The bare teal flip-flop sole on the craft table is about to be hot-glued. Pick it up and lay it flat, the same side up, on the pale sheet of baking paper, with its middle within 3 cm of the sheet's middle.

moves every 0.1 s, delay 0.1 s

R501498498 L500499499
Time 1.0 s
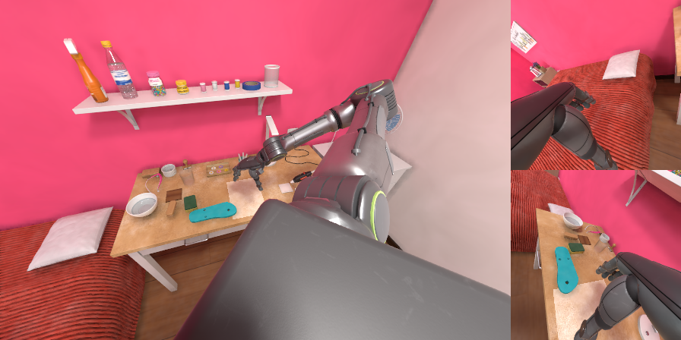C541 R492644390500600500413500549114t518487647i525624648m505625649r485625645l467623622e589546376 L320658252500600500587500451114t518513647i525376648m505376649r485375645l467377622e400641188

R498500499501502500500t500503501i500496501m500496500r500496500l500497501
R492504500500505500500t500505501i500495501m500493500r500495500l500497502
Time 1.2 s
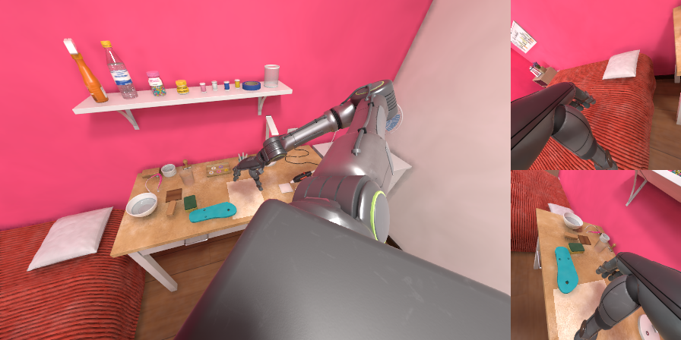C541 R492644390500600500413500549114t518487647i525624648m505625649r485625645l467623622e589546376 L320658252500600500587500451114t518513647i525376648m505376649r485375645l467377622e400641188

R486507499500507500500i500495501m500495500r500495500l500496502
R483509498500507500500t500505500i500496500m500495500r500495500l500495503
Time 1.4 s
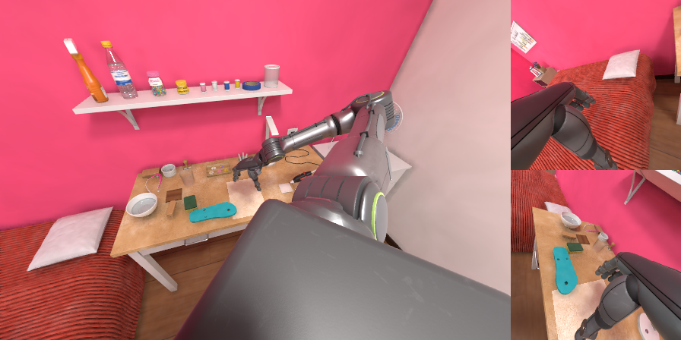C541 R490645391500600500415500552110t518491648i525619650m505620649r485621645l467620624e591553375 L320658252500600500587500451114t518513647i525376648m505376649r485375645l467377622e400641189

R481511497500508500500t500505500i500496500m500496500r500495500
R478514496501509500500t500502500i500499500m500499500l500499500
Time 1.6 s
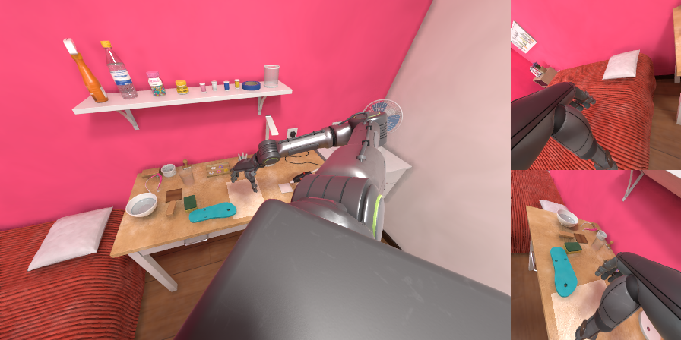C541 R487647391500600500417500556105t518494648i525617650m505618649r485618645l467617625e592567373 L320658252500600500587500451114t518513647i525376648m505376649r485375645l467377622e400641188

R475516495501510500500t500510501i500496500m500497500l500499500
R473517495501511500500t500501500i500500499m500499500
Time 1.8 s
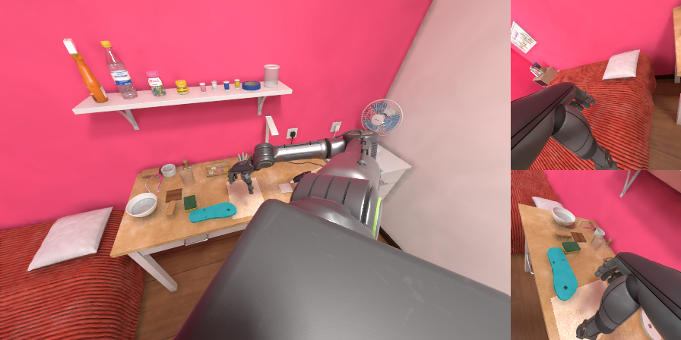C541 R483650390500600500421500561102t518496648i525616650m505616649r485616645l467615626e591582371 L320658252500600500587500451114t518513647i525376648m505376649r485375645l467377622e400641188

R472518496500512500500t500505501i500498500m500498500l500502499
R469520497500513500500t500496499i500501500
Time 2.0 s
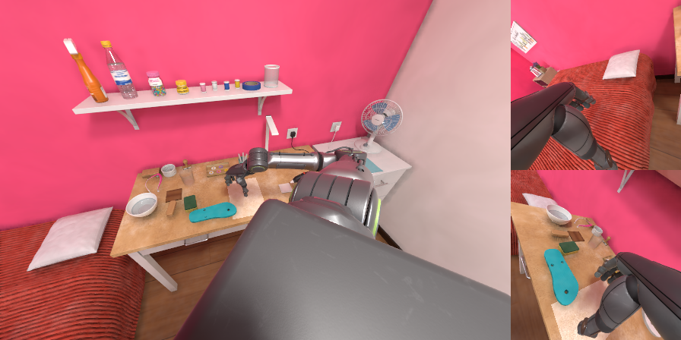C541 R478653390500600500425500566096t518500649i525614649m505615649r485616645l468612628e586598368 L320658252500600500587500451114t518513647i525376648m505376649r485375645l467377622e400641188

R466521498500515500500
R464524499501516500500
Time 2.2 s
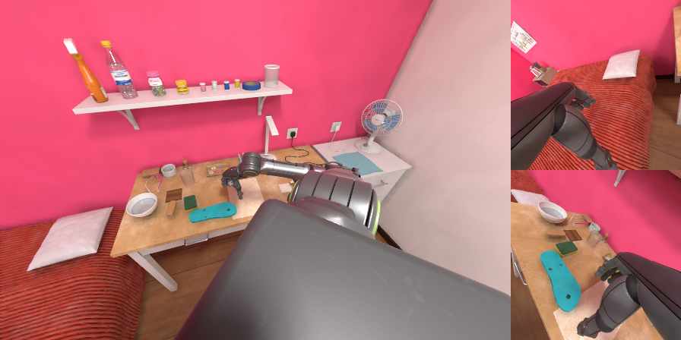C541 R472657390500600499431501572097t518499648i525614649m505614649r485616645l468613627e578612364 L320658252500600500587500451114t518513647i525376648m505376649r485375645l467377622e400641189

R462526499501517500500
R460530499501518500500
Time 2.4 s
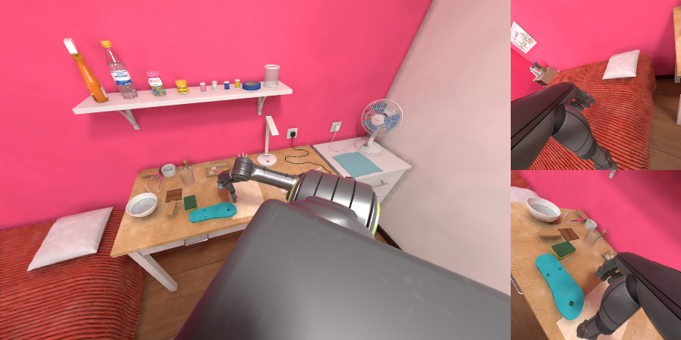C541 R465662390500600499439500579100t518497648i525614650m505614649r485616645l468613627e568626358 L320658252500600500587500451114t518513647i525376648m505376649r485375645l467377622e400641189

R457532499501519500500
R458535498501520500500
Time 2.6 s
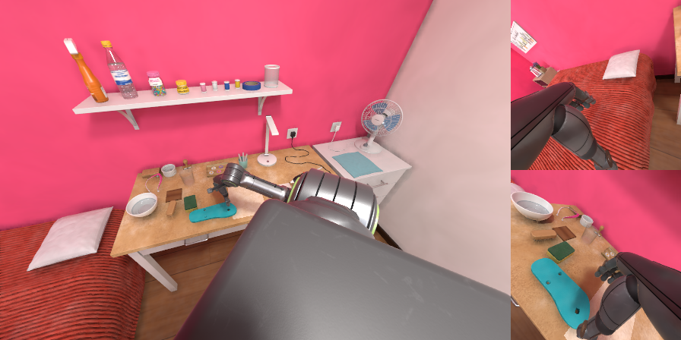C541 R458667390500600499448501586100t518497648i525614650m505614649r485616645l468613627e556637351 L320658252500600500587500451114t518513647i525376648m505376649r485375645l467377622e400641189

R461537497501520499500
R469536497502516499500
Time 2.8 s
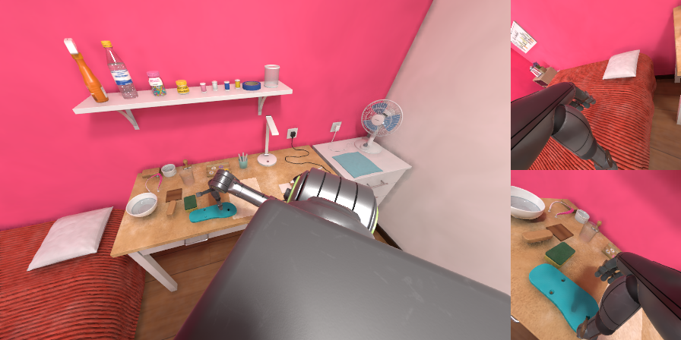C541 R450674390499600499459501591100t518497648i525614650m505614649r485616645l468613627e543646343 L320658252500600500587500451114t518513647i525376648m505376649r485375645l467377622e400641189

R477531497
R487522498
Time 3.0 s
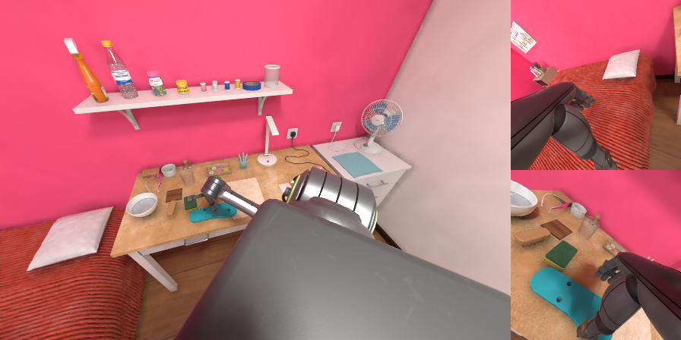C541 R445681389500600499468501595100t518497648i525614650m505614649r485616645l468613627e532651336 L320658252500600500587500451114t518513647i525376648m505376649r485375645l467377622e401641189

R495511500501501501500
hold
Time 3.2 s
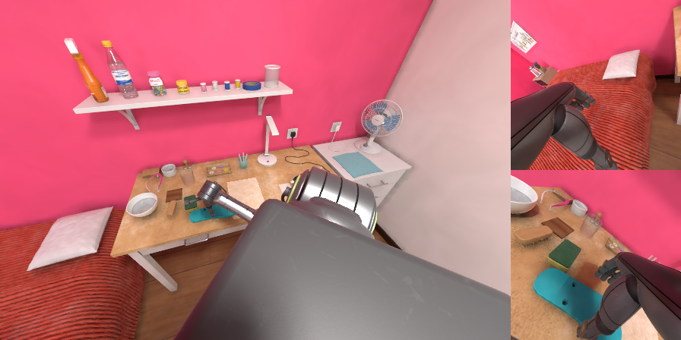C541 R442684389501600500469500595100t518497648i525614650m505614649r485616645l468613627e528653332 L321658252500600500587500451114t518513647i525376648m505376649r485375645l467377622e401641189

R501500500 L501499499
hold
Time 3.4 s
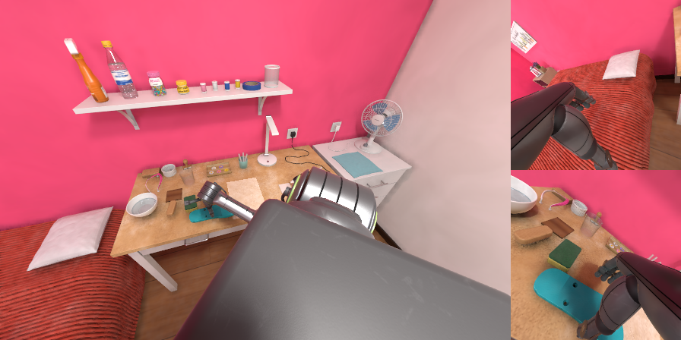C541 R442685389500600500470500595100t518497648i525614650m505614649r485616645l468613627e528653332 L320658252500600500587500451114t518513647i525376648m505376649r485375645l467377622e400641189

hold
hold
L501499499
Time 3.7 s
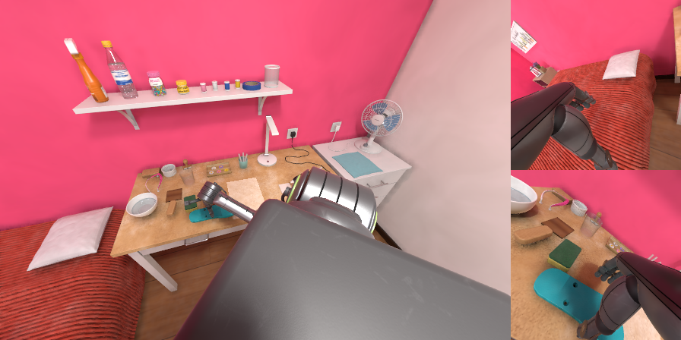C541 R442685389500600500470500595100t518497648i525614650m505614649r485616645l468613627e528653332 L320658252500600500587500451114t518513647i525376648m505376649r485375645l467377622e401641189

R502498500
hold
hold
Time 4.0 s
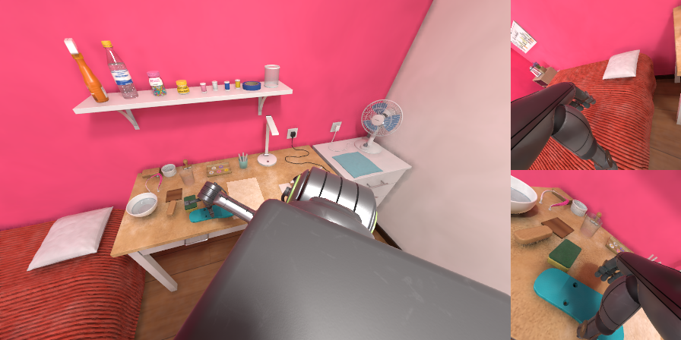C541 R442685389500600500470500595100t518497648i525614650m505614649r485616645l468613627e528653332 L320658252500600500587500451114t518513647i525376648m505376649r485375645l467377622e401641189

hold
R501500499
R501508499
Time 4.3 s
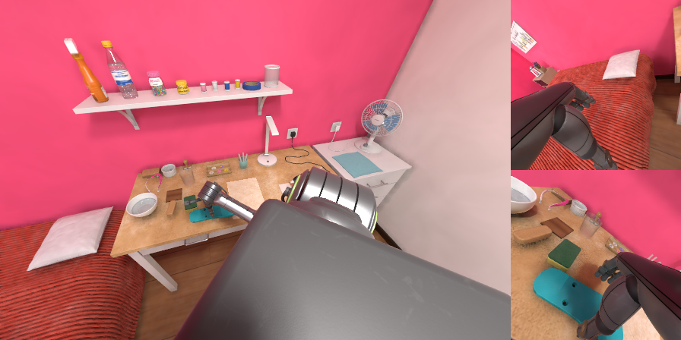C541 R442685389500600500470500595100t518497648i525614650m505614649r485616645l468613627e528653332 L321658252500600500587500451114t518513647i525376648m505376649r485375645l467377622e401641189

R501518498
R502525498
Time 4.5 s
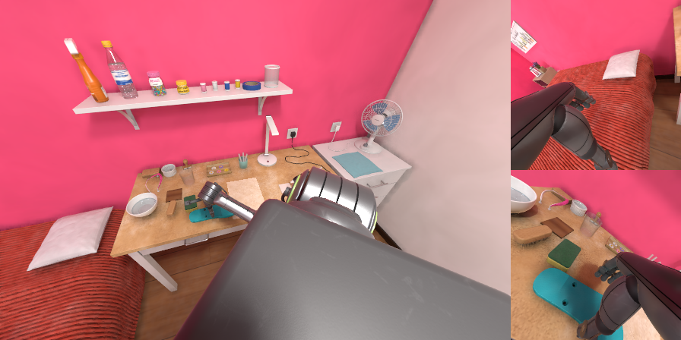C541 R442686389500600500470500595100t518497648i525614650m505614649r485616645l468613627e528653331 L321658252500600500587500451114t518513647i525376648m505376649r485375645l467377622e401641189

R501525498
R501521498
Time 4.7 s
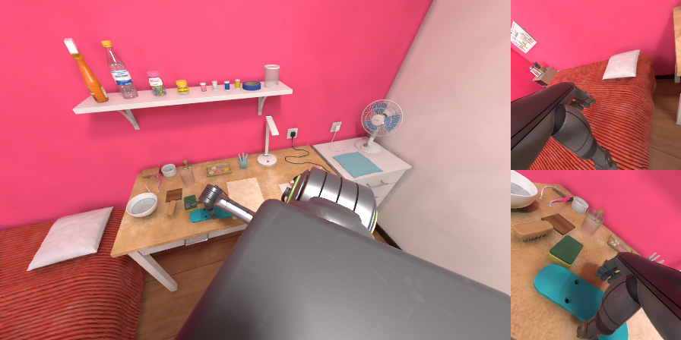C541 R443690389500600500470500595100t518497648i525614650m505614649r485616645l468613627e529654329 L321658252500600500587500451114t518513647i525376648m505376649r485375645l467377622e401641189

R501517498
R502510499
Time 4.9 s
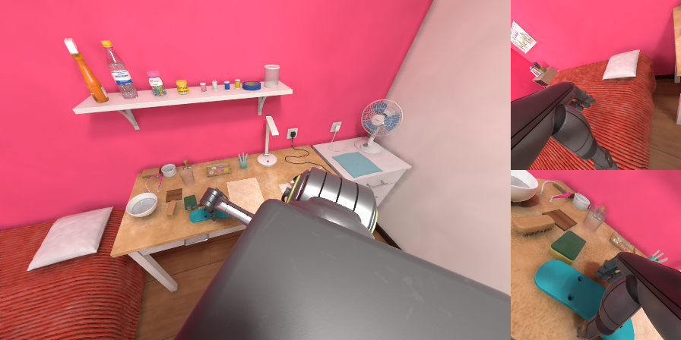C541 R443694389500600500470500595100t518497648i525614650m505614649r485616645l468613627e529655328 L321658252500600500587500451114t518513647i525376648m505376649r485375645l467377622e401641189

hold
hold
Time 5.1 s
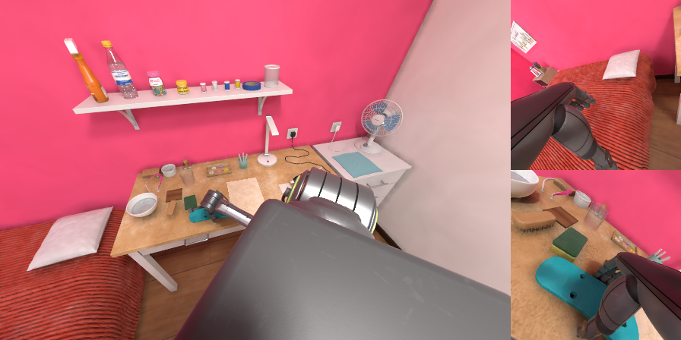C541 R443697389500600500470500595100t518497648i525614650m505614649r485616645l468613627e529655327 L321658252500600500587500451114t518513647i525376648m505376649r485375645l467377622e401641189

hold
Rt500503500m500498500r500498500l499497501
Rt500507500i500496500m500495500r500495500l500494502
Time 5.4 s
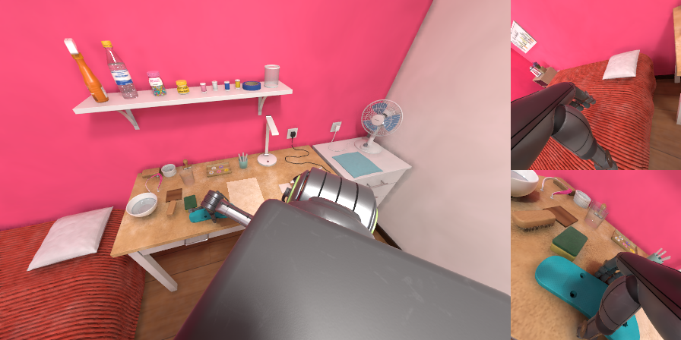C541 R443698389500600500470500595100t518497648i525614650m505614649r485616645l468613627e529655327 L321658252500600500587500451114t518513647i525376648m505376649r485375645l467377622e401641189

Rt500510500i500493500m500492500r500492500l500492502
Rt500511500i500490500m500490500r500490500l499495501
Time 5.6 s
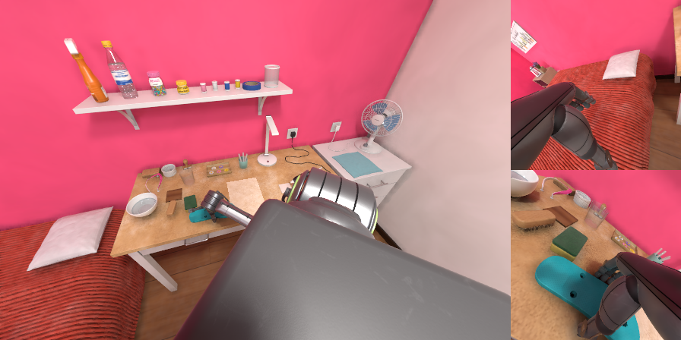C541 R443698389500600500470500595095t518500648i525614650m505612649r485614645l468607629e529655327 L321658252500600500587500451114t518513647i525376648m505376649r485375645l467377622e401641189

Rt500511500i500490500m500489500r500489500l499499499
Rt500505500i500490500m500501500r500489500l499502499
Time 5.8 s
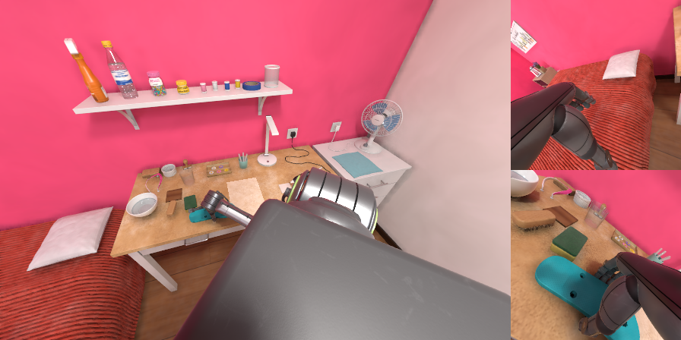C541 R443698389500600500470500595083t518506648i525608650m505607649r485608645l469600631e529655326 L321658252500600500587500451114t518513647i525376648m505376649r485375645l467377622e401641189

Rt500506500i500499500m500499500r500499500l499504498
Rt500523499i500494500m500496499r500498500l499505498
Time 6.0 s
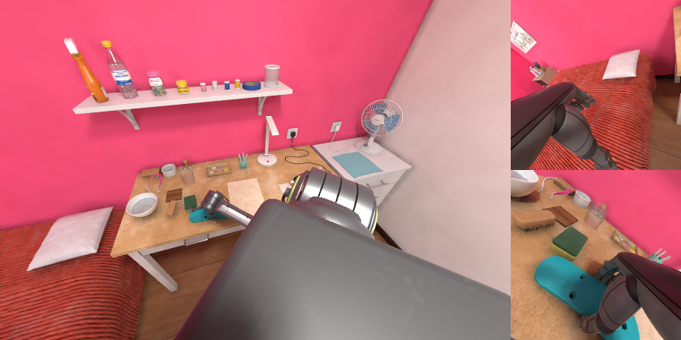C541 R443698389500600500470500595078t518508648i525603650m505604649r485603645l468598632e529655326 L321658252500600500587500451114t518513647i525376648m505376649r485375645l467377622e401641189

Rt501539495i500487500m500490499r500497500l499505498
Rt502541493i500482499m500489499l499505498
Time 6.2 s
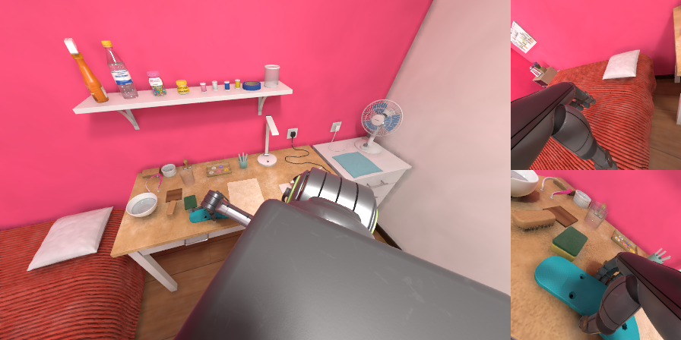C541 R443698389500600500470500595077t518509648i525603649m505604649r485604645l468598632e529655327 L321658252500600500587500451114t518513647i525376648m505376649r485375645l467377622e401641189

R500498500t502541492i500479498m500487498l499504498
R500493499m500486498r501494500l499502498
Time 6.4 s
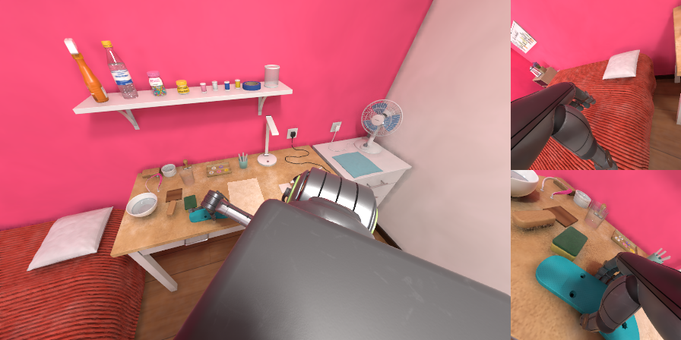C541 R443698389500600500470500595075t519512648i525604650m505605649r485605645l469599632e529655327 L320658252500600500587500451114t518513647i525376648m505376649r485375645l467377622e401641189

R501488498t501539492
R503481494
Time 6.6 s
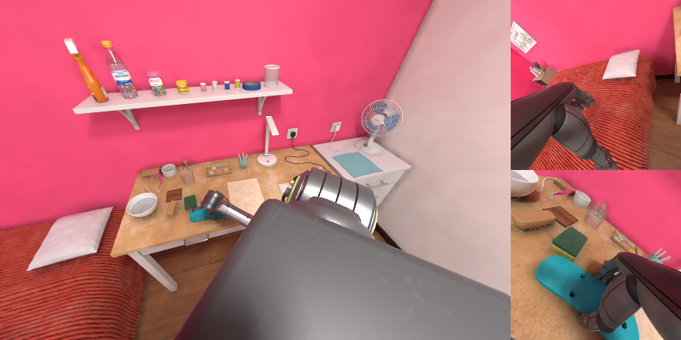C541 R443697389500600500470500595074t519512648i525604649m504604649r485605645l468600632e529655327 L321658252500600500587500451114t518513647i525376648m505376649r485375645l467377622e401641189

R505477491
R505474490500500499500
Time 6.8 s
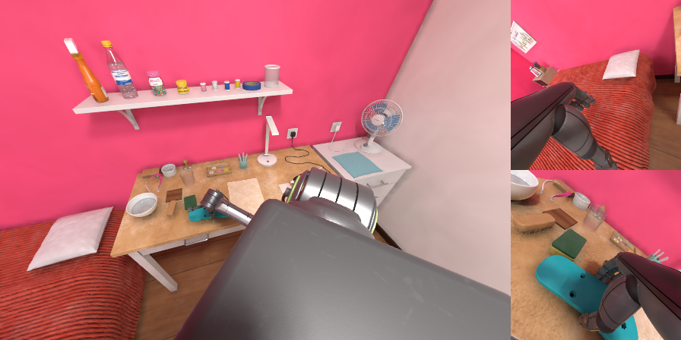C541 R443695388500600500470500595074t519512648i525604649m504604649r485605645l468600630e529655327 L321658252500600500587500451114t518513647i525376648m505376649r485375645l467377622e401641189

R505476491
R503484494
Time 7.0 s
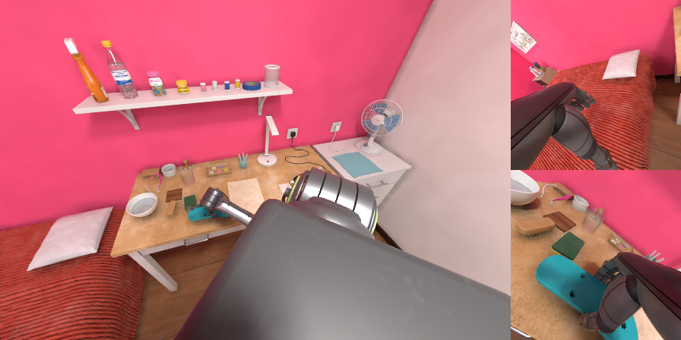C541 R444690386500600500470500595074t519512648i525604649m504604649r485605645l468601630e530655327 L321658252500600500587500451114t518513647i525376648m505376649r485375645l467377622e401641189

hold
hold
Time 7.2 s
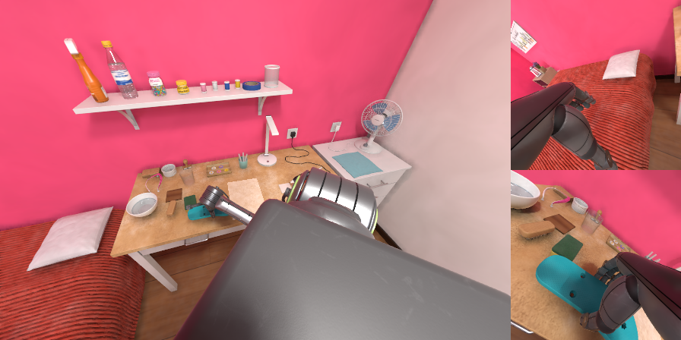C541 R444687385500600500470500595074t519512648i525604649m504604649r485605645l468601630e530655327 L321658252500600500587500451114t518513647i525376648m505376649r485375645l467377622e400641189

Rt500539492m501486498
hold
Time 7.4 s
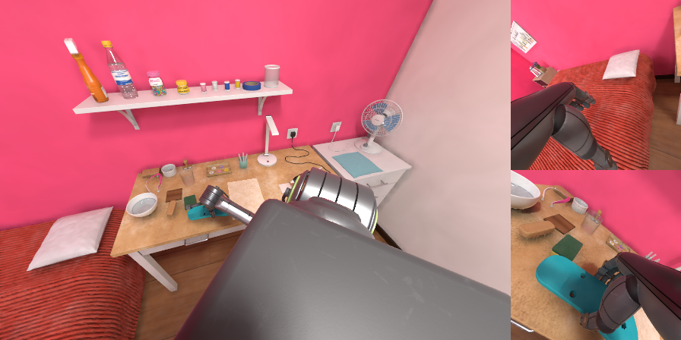C541 R445686385501600500470500595074t519512648i525604649m504604649r485605645l468601630e530655327 L321658252500600500587500451114t518513647i525376648m505376649r485375645l467377622e401641189

hold
hold
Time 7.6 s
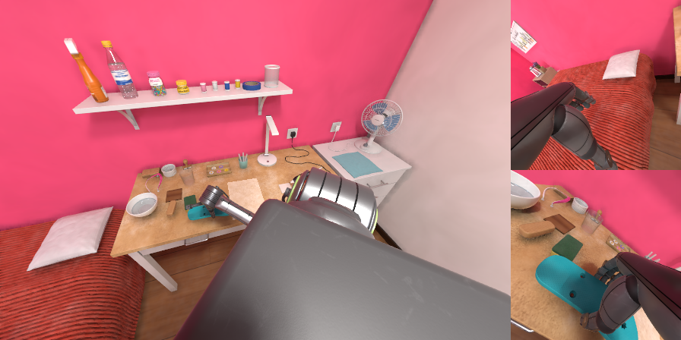C541 R445686385501600500470500595074t519512648i525603649m505604649r485605645l468601630e530655327 L321658252500600500587500451114t518513647i525376648m505376649r485375645l467377622e401641189

R500498499
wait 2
R512499507500507500500
R523499516500515500500
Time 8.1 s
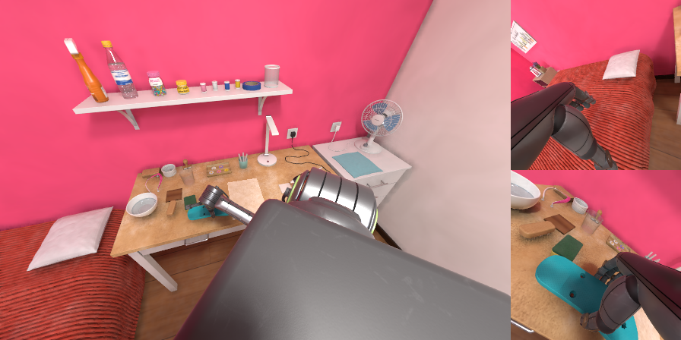C541 R445686385501600500470500595074t519512648i525603649m505604649r485605645l468601630e530655328 L321658252500600500587500451114t518513647i525376648m505376649r485375645l467377622e401641189

R532498522500520500500
R534497524501522500500
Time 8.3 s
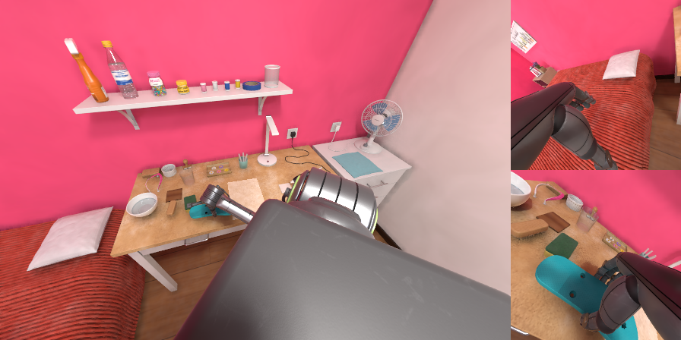C541 R448686387501600500477500597074t519512648i525603649m505604649r485605645l468601630e532654329 L321658252500600500587500451114t518513647i525376648m505376649r485375645l467377622e401641189

R534497525501522500500
R533497526501523500500
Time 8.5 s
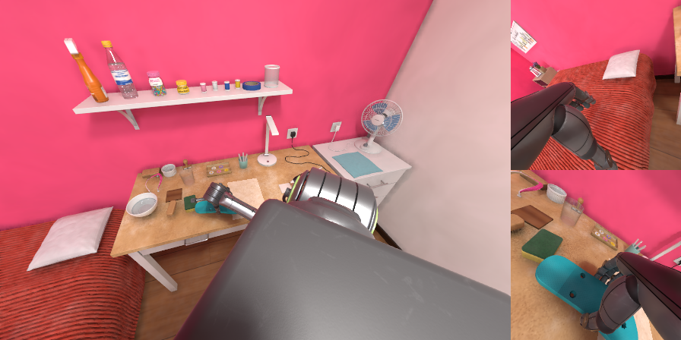C541 R454686392500600500491500600074t519512648i525603649m505604649r485605645l468601630e534652332 L321658252500600500587500451114t518513647i525376648m505376649r485375645l467377622e400641189

R533498525500523500500
R534498525500523500500t499539492
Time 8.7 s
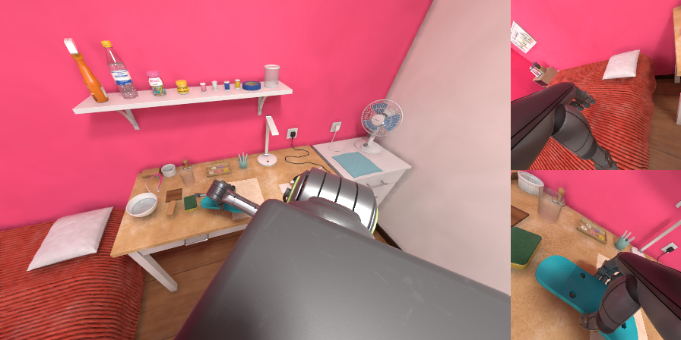C541 R458686395500600500502500600074t519512648i525603649m505604649r485605645l468601630e537651336 L320658252500600500587500451114t518513647i525376648m505376649r485375645l467377622e400641189

R535499526500522499500
R535499526500522499500
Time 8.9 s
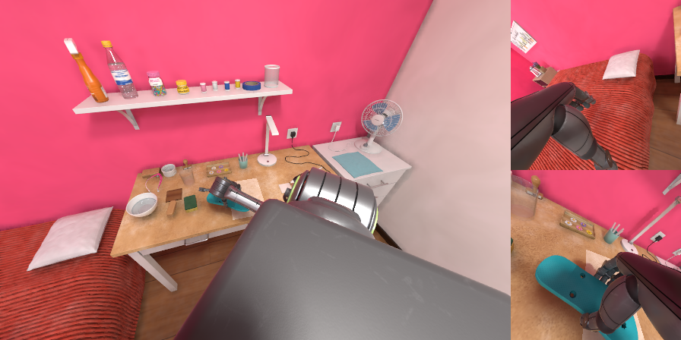C541 R464686400499600500516500599074t519512648i525603649m505604649r485605645l468601630e539648340 L320658252500600500587500451114t518513647i525376648m505376649r485375645l467377622e400641189

R535499526501522499500
R534500525501523500500
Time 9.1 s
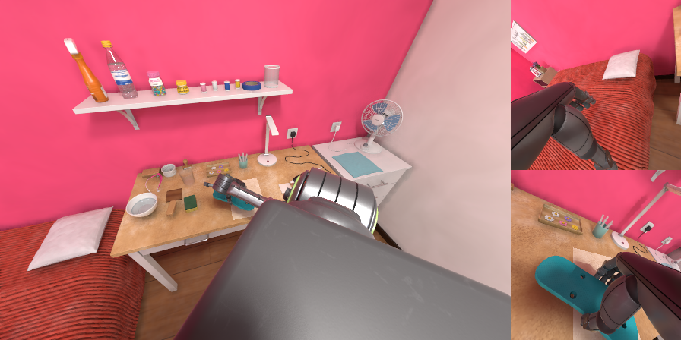C541 R472686406500600500533500594074t518512648i525603649m505604649r485605645l468601630e542645344 L320658252500600500587500451114t518513647i525376648m505376649r485375645l467377622e400641189

R533504524501523500500
R530510522500522500500
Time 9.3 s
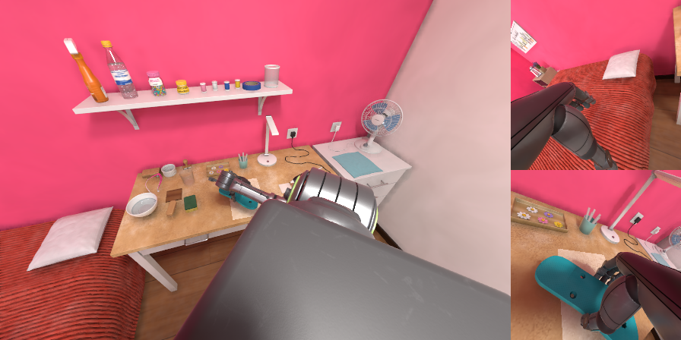C541 R479686411500600500546500589074t518512648i525603649m505604649r485605645l468601630e544643348 L320658252500600500587500451114t518513647i525376648m505376649r485375645l467377622e400641188

R523518516500517499500
R515523510500512499500
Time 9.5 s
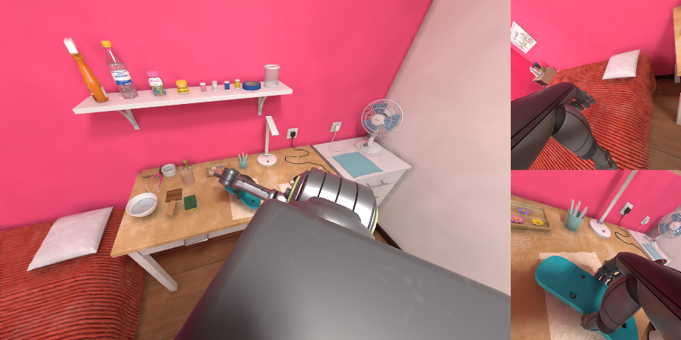C541 R484688415499600500559500581074t518512648i525603649m505604649r485605645l468601630e545640351 L320658252500600500587500451114t518513647i525376648m505376649r485375645l467377622e400641189

R507522504500507499500
R502517500
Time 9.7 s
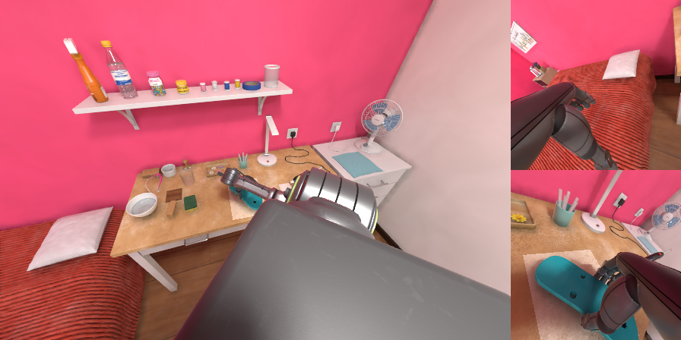C541 R487693418500600500566500576074t518512648i525603649m505604649r485605645l468601630e544640351 L320658252500600500587500451114t518513647i525376648m505376649r485375645l467377622e400641188

R500509498
R500503498501500500500
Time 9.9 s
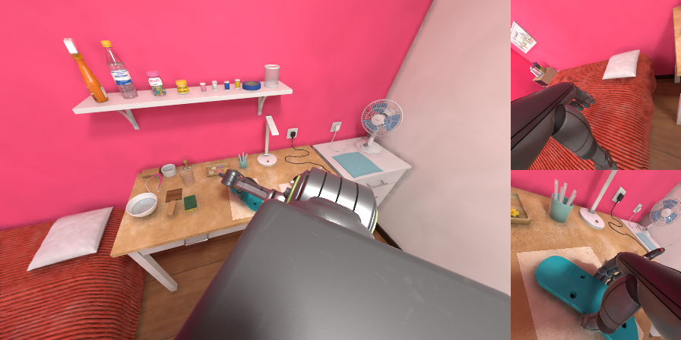C541 R488696418500600500568500574074t518512648i525603649m505604649r485605645l468601630e542641351 L320658252500600500587500451114t518513647i525376648m505376649r485375645l467377622e400641188

R501499499
hold
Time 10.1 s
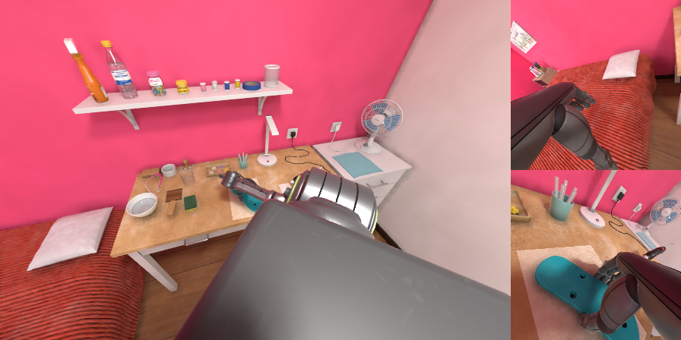C541 R488697418500600500568500574074t517512648i525603649m505604649r485605645l468601630e542641350 L320658252500600500587500451114t518513647i525376648m505376649r485375645l467377622e400641188

Rt502540492i499479499
Rt501530495i499484499m500490499r501495500
Rt500510500i500495500m500497500r500498500
R501498499t500499500i501500500m500501500r500501500
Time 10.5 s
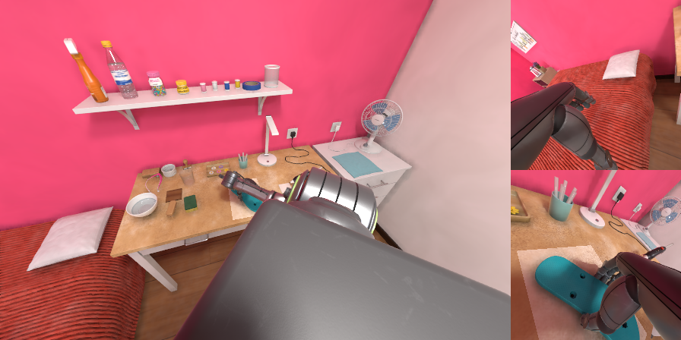C541 R488697418500600500568500574075t518511648i525603649m505604649r485605645l468601630e542641350 L320658252500600500587500451114t518513647i525376648m505376649r485375645l467377622e400641189

R501496498i500501500l500501500
R501495498i500501500m500501500r500501500l500502500
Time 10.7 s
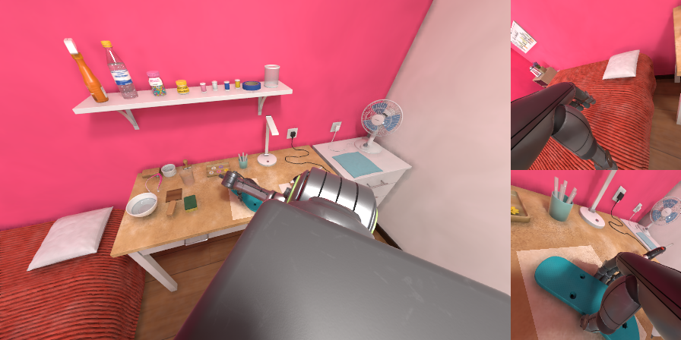C541 R488697418500600500568500574078t518509648i526604649m505605649r485606645l468601630e542641350 L320658252500600500587500451114t518513647i525376648m505376649r485375645l467377622e400641189

R500489498t500501500i500501500m500501500r500501500l500502500
R500483499t500498500i500503500m500503500r500503500
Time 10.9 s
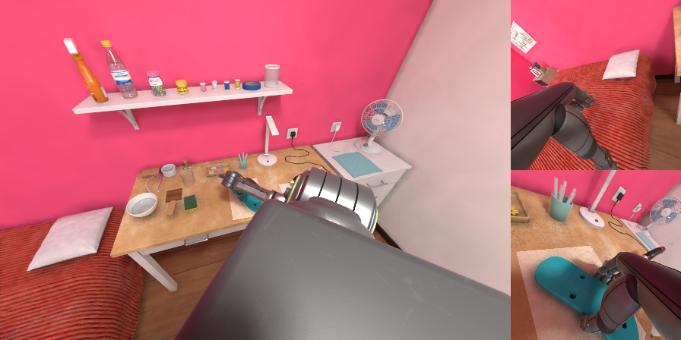C541 R488697418500600500568500574079t518509648i525605649m505606649r485607645l467602630e543641350 L320658252500600500587500451114t518513647i525376648m505376649r485375645l467377622e400641188

R500473500t500493500i500507500m500507500r500507500l500507499
R500465502t500489500i500510500m500509500r500510500l500510498
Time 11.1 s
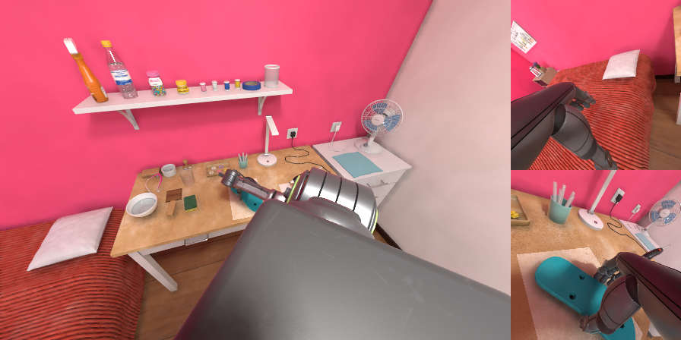C541 R488693418500600500568500574081t518508648i525607649m505608649r485608645l467603630e543641351 L320658252500600500587500451114t518513647i525376648m505376649r485375645l467377622e400641188

R500458504t500490500i500509500m500509500r500510500l500510497
R499456507i500504500m500505500r500505500
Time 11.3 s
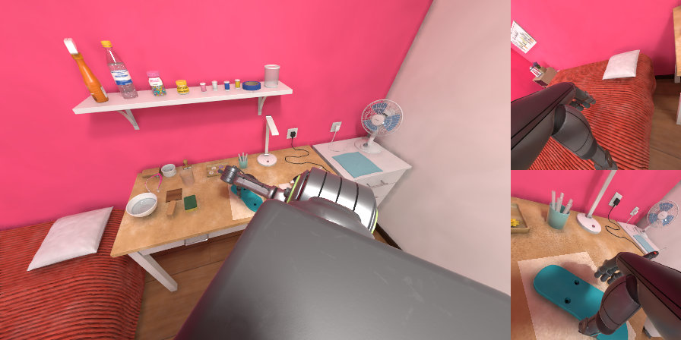C541 R488687418500600501568499574095t518501648i525614649m505614649r485615645l467611628e544639353 L320658252500600500587500451114t518513647i525376648m505376649r485375645l467377622e400641189

R498461509t500499500m500501500r500501500
R496469510i500498500m500498500r500498500
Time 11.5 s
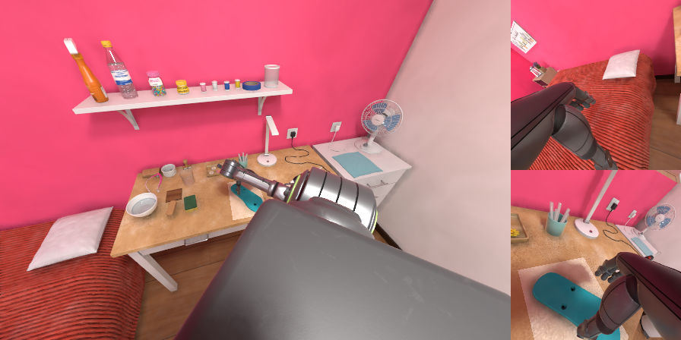C541 R488679420500600501568499574102t518497648i525616649m505617649r485618645l467614627e545635357 L320658252500600500587500451114t518513647i525376648m505376649r485375645l467377622e400641189

R497481506i500497500r500498500
Rm500497500r500497500
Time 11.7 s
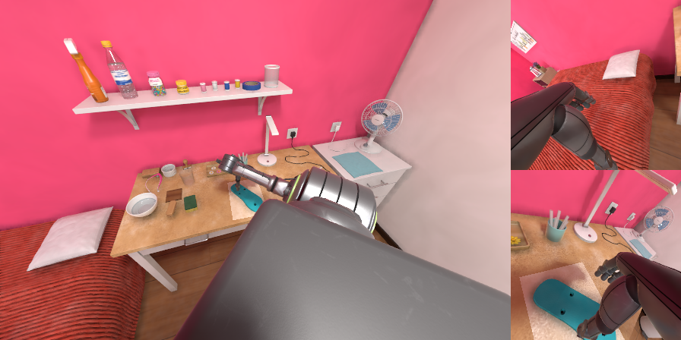C541 R487675421500600501568499574101t518497648i525616649m505616649r485618645l467614627e545632361 L320658252500600500587500451114t518513647i525376648m505376649r485375645l467377622e400641188

hold
R501498499r500498500
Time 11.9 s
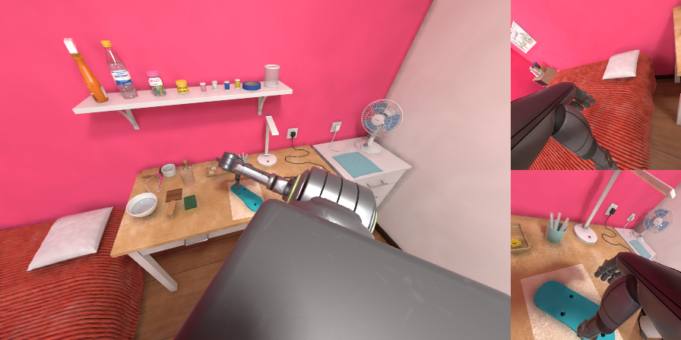C541 R487673422500600500568500574098t518498648i525613649m505614649r485616645l467615627e545631362 L320658252500600500587500451114t518513647i525376648m505376649r485375645l467377622e400641188

hold
hold
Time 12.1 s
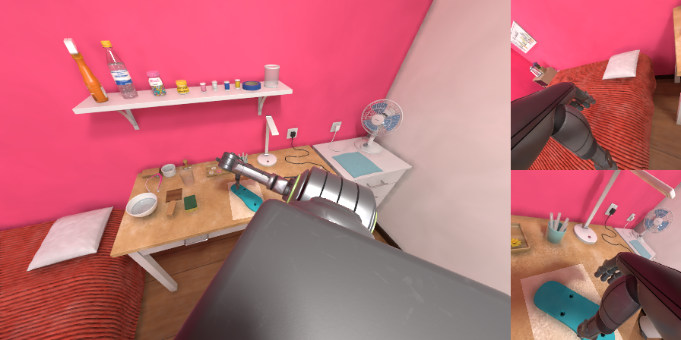C541 R487673422500600500568500574098t518498648i525613649m505614649r485615645l467615627e544631362 L320658252500600500587500451114t518513647i525376648m505376649r485375645l467377622e400641188

hold
hold
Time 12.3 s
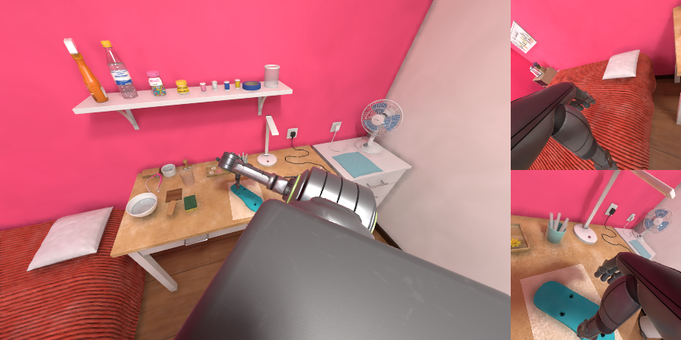C541 R487673422500600500568500574098t518498648i525613649m505614649r485614645l467615627e545631362 L320658252500600500587500451114t518513647i525376648m505376649r485375645l467377622e400641188

hold
hold
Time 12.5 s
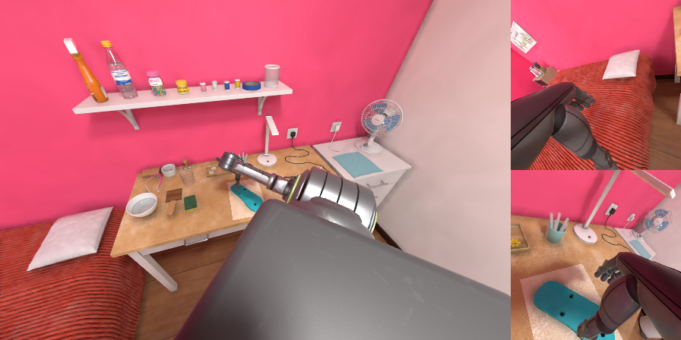C541 R487673422500600500568500574098t518498648i525613649m505614649r485614645l467615627e545631362 L320658252500600500587500451114t518513647i525376648m505376649r485375645l467377622e400641188

hold
hold
hold
hold
R500498499
done
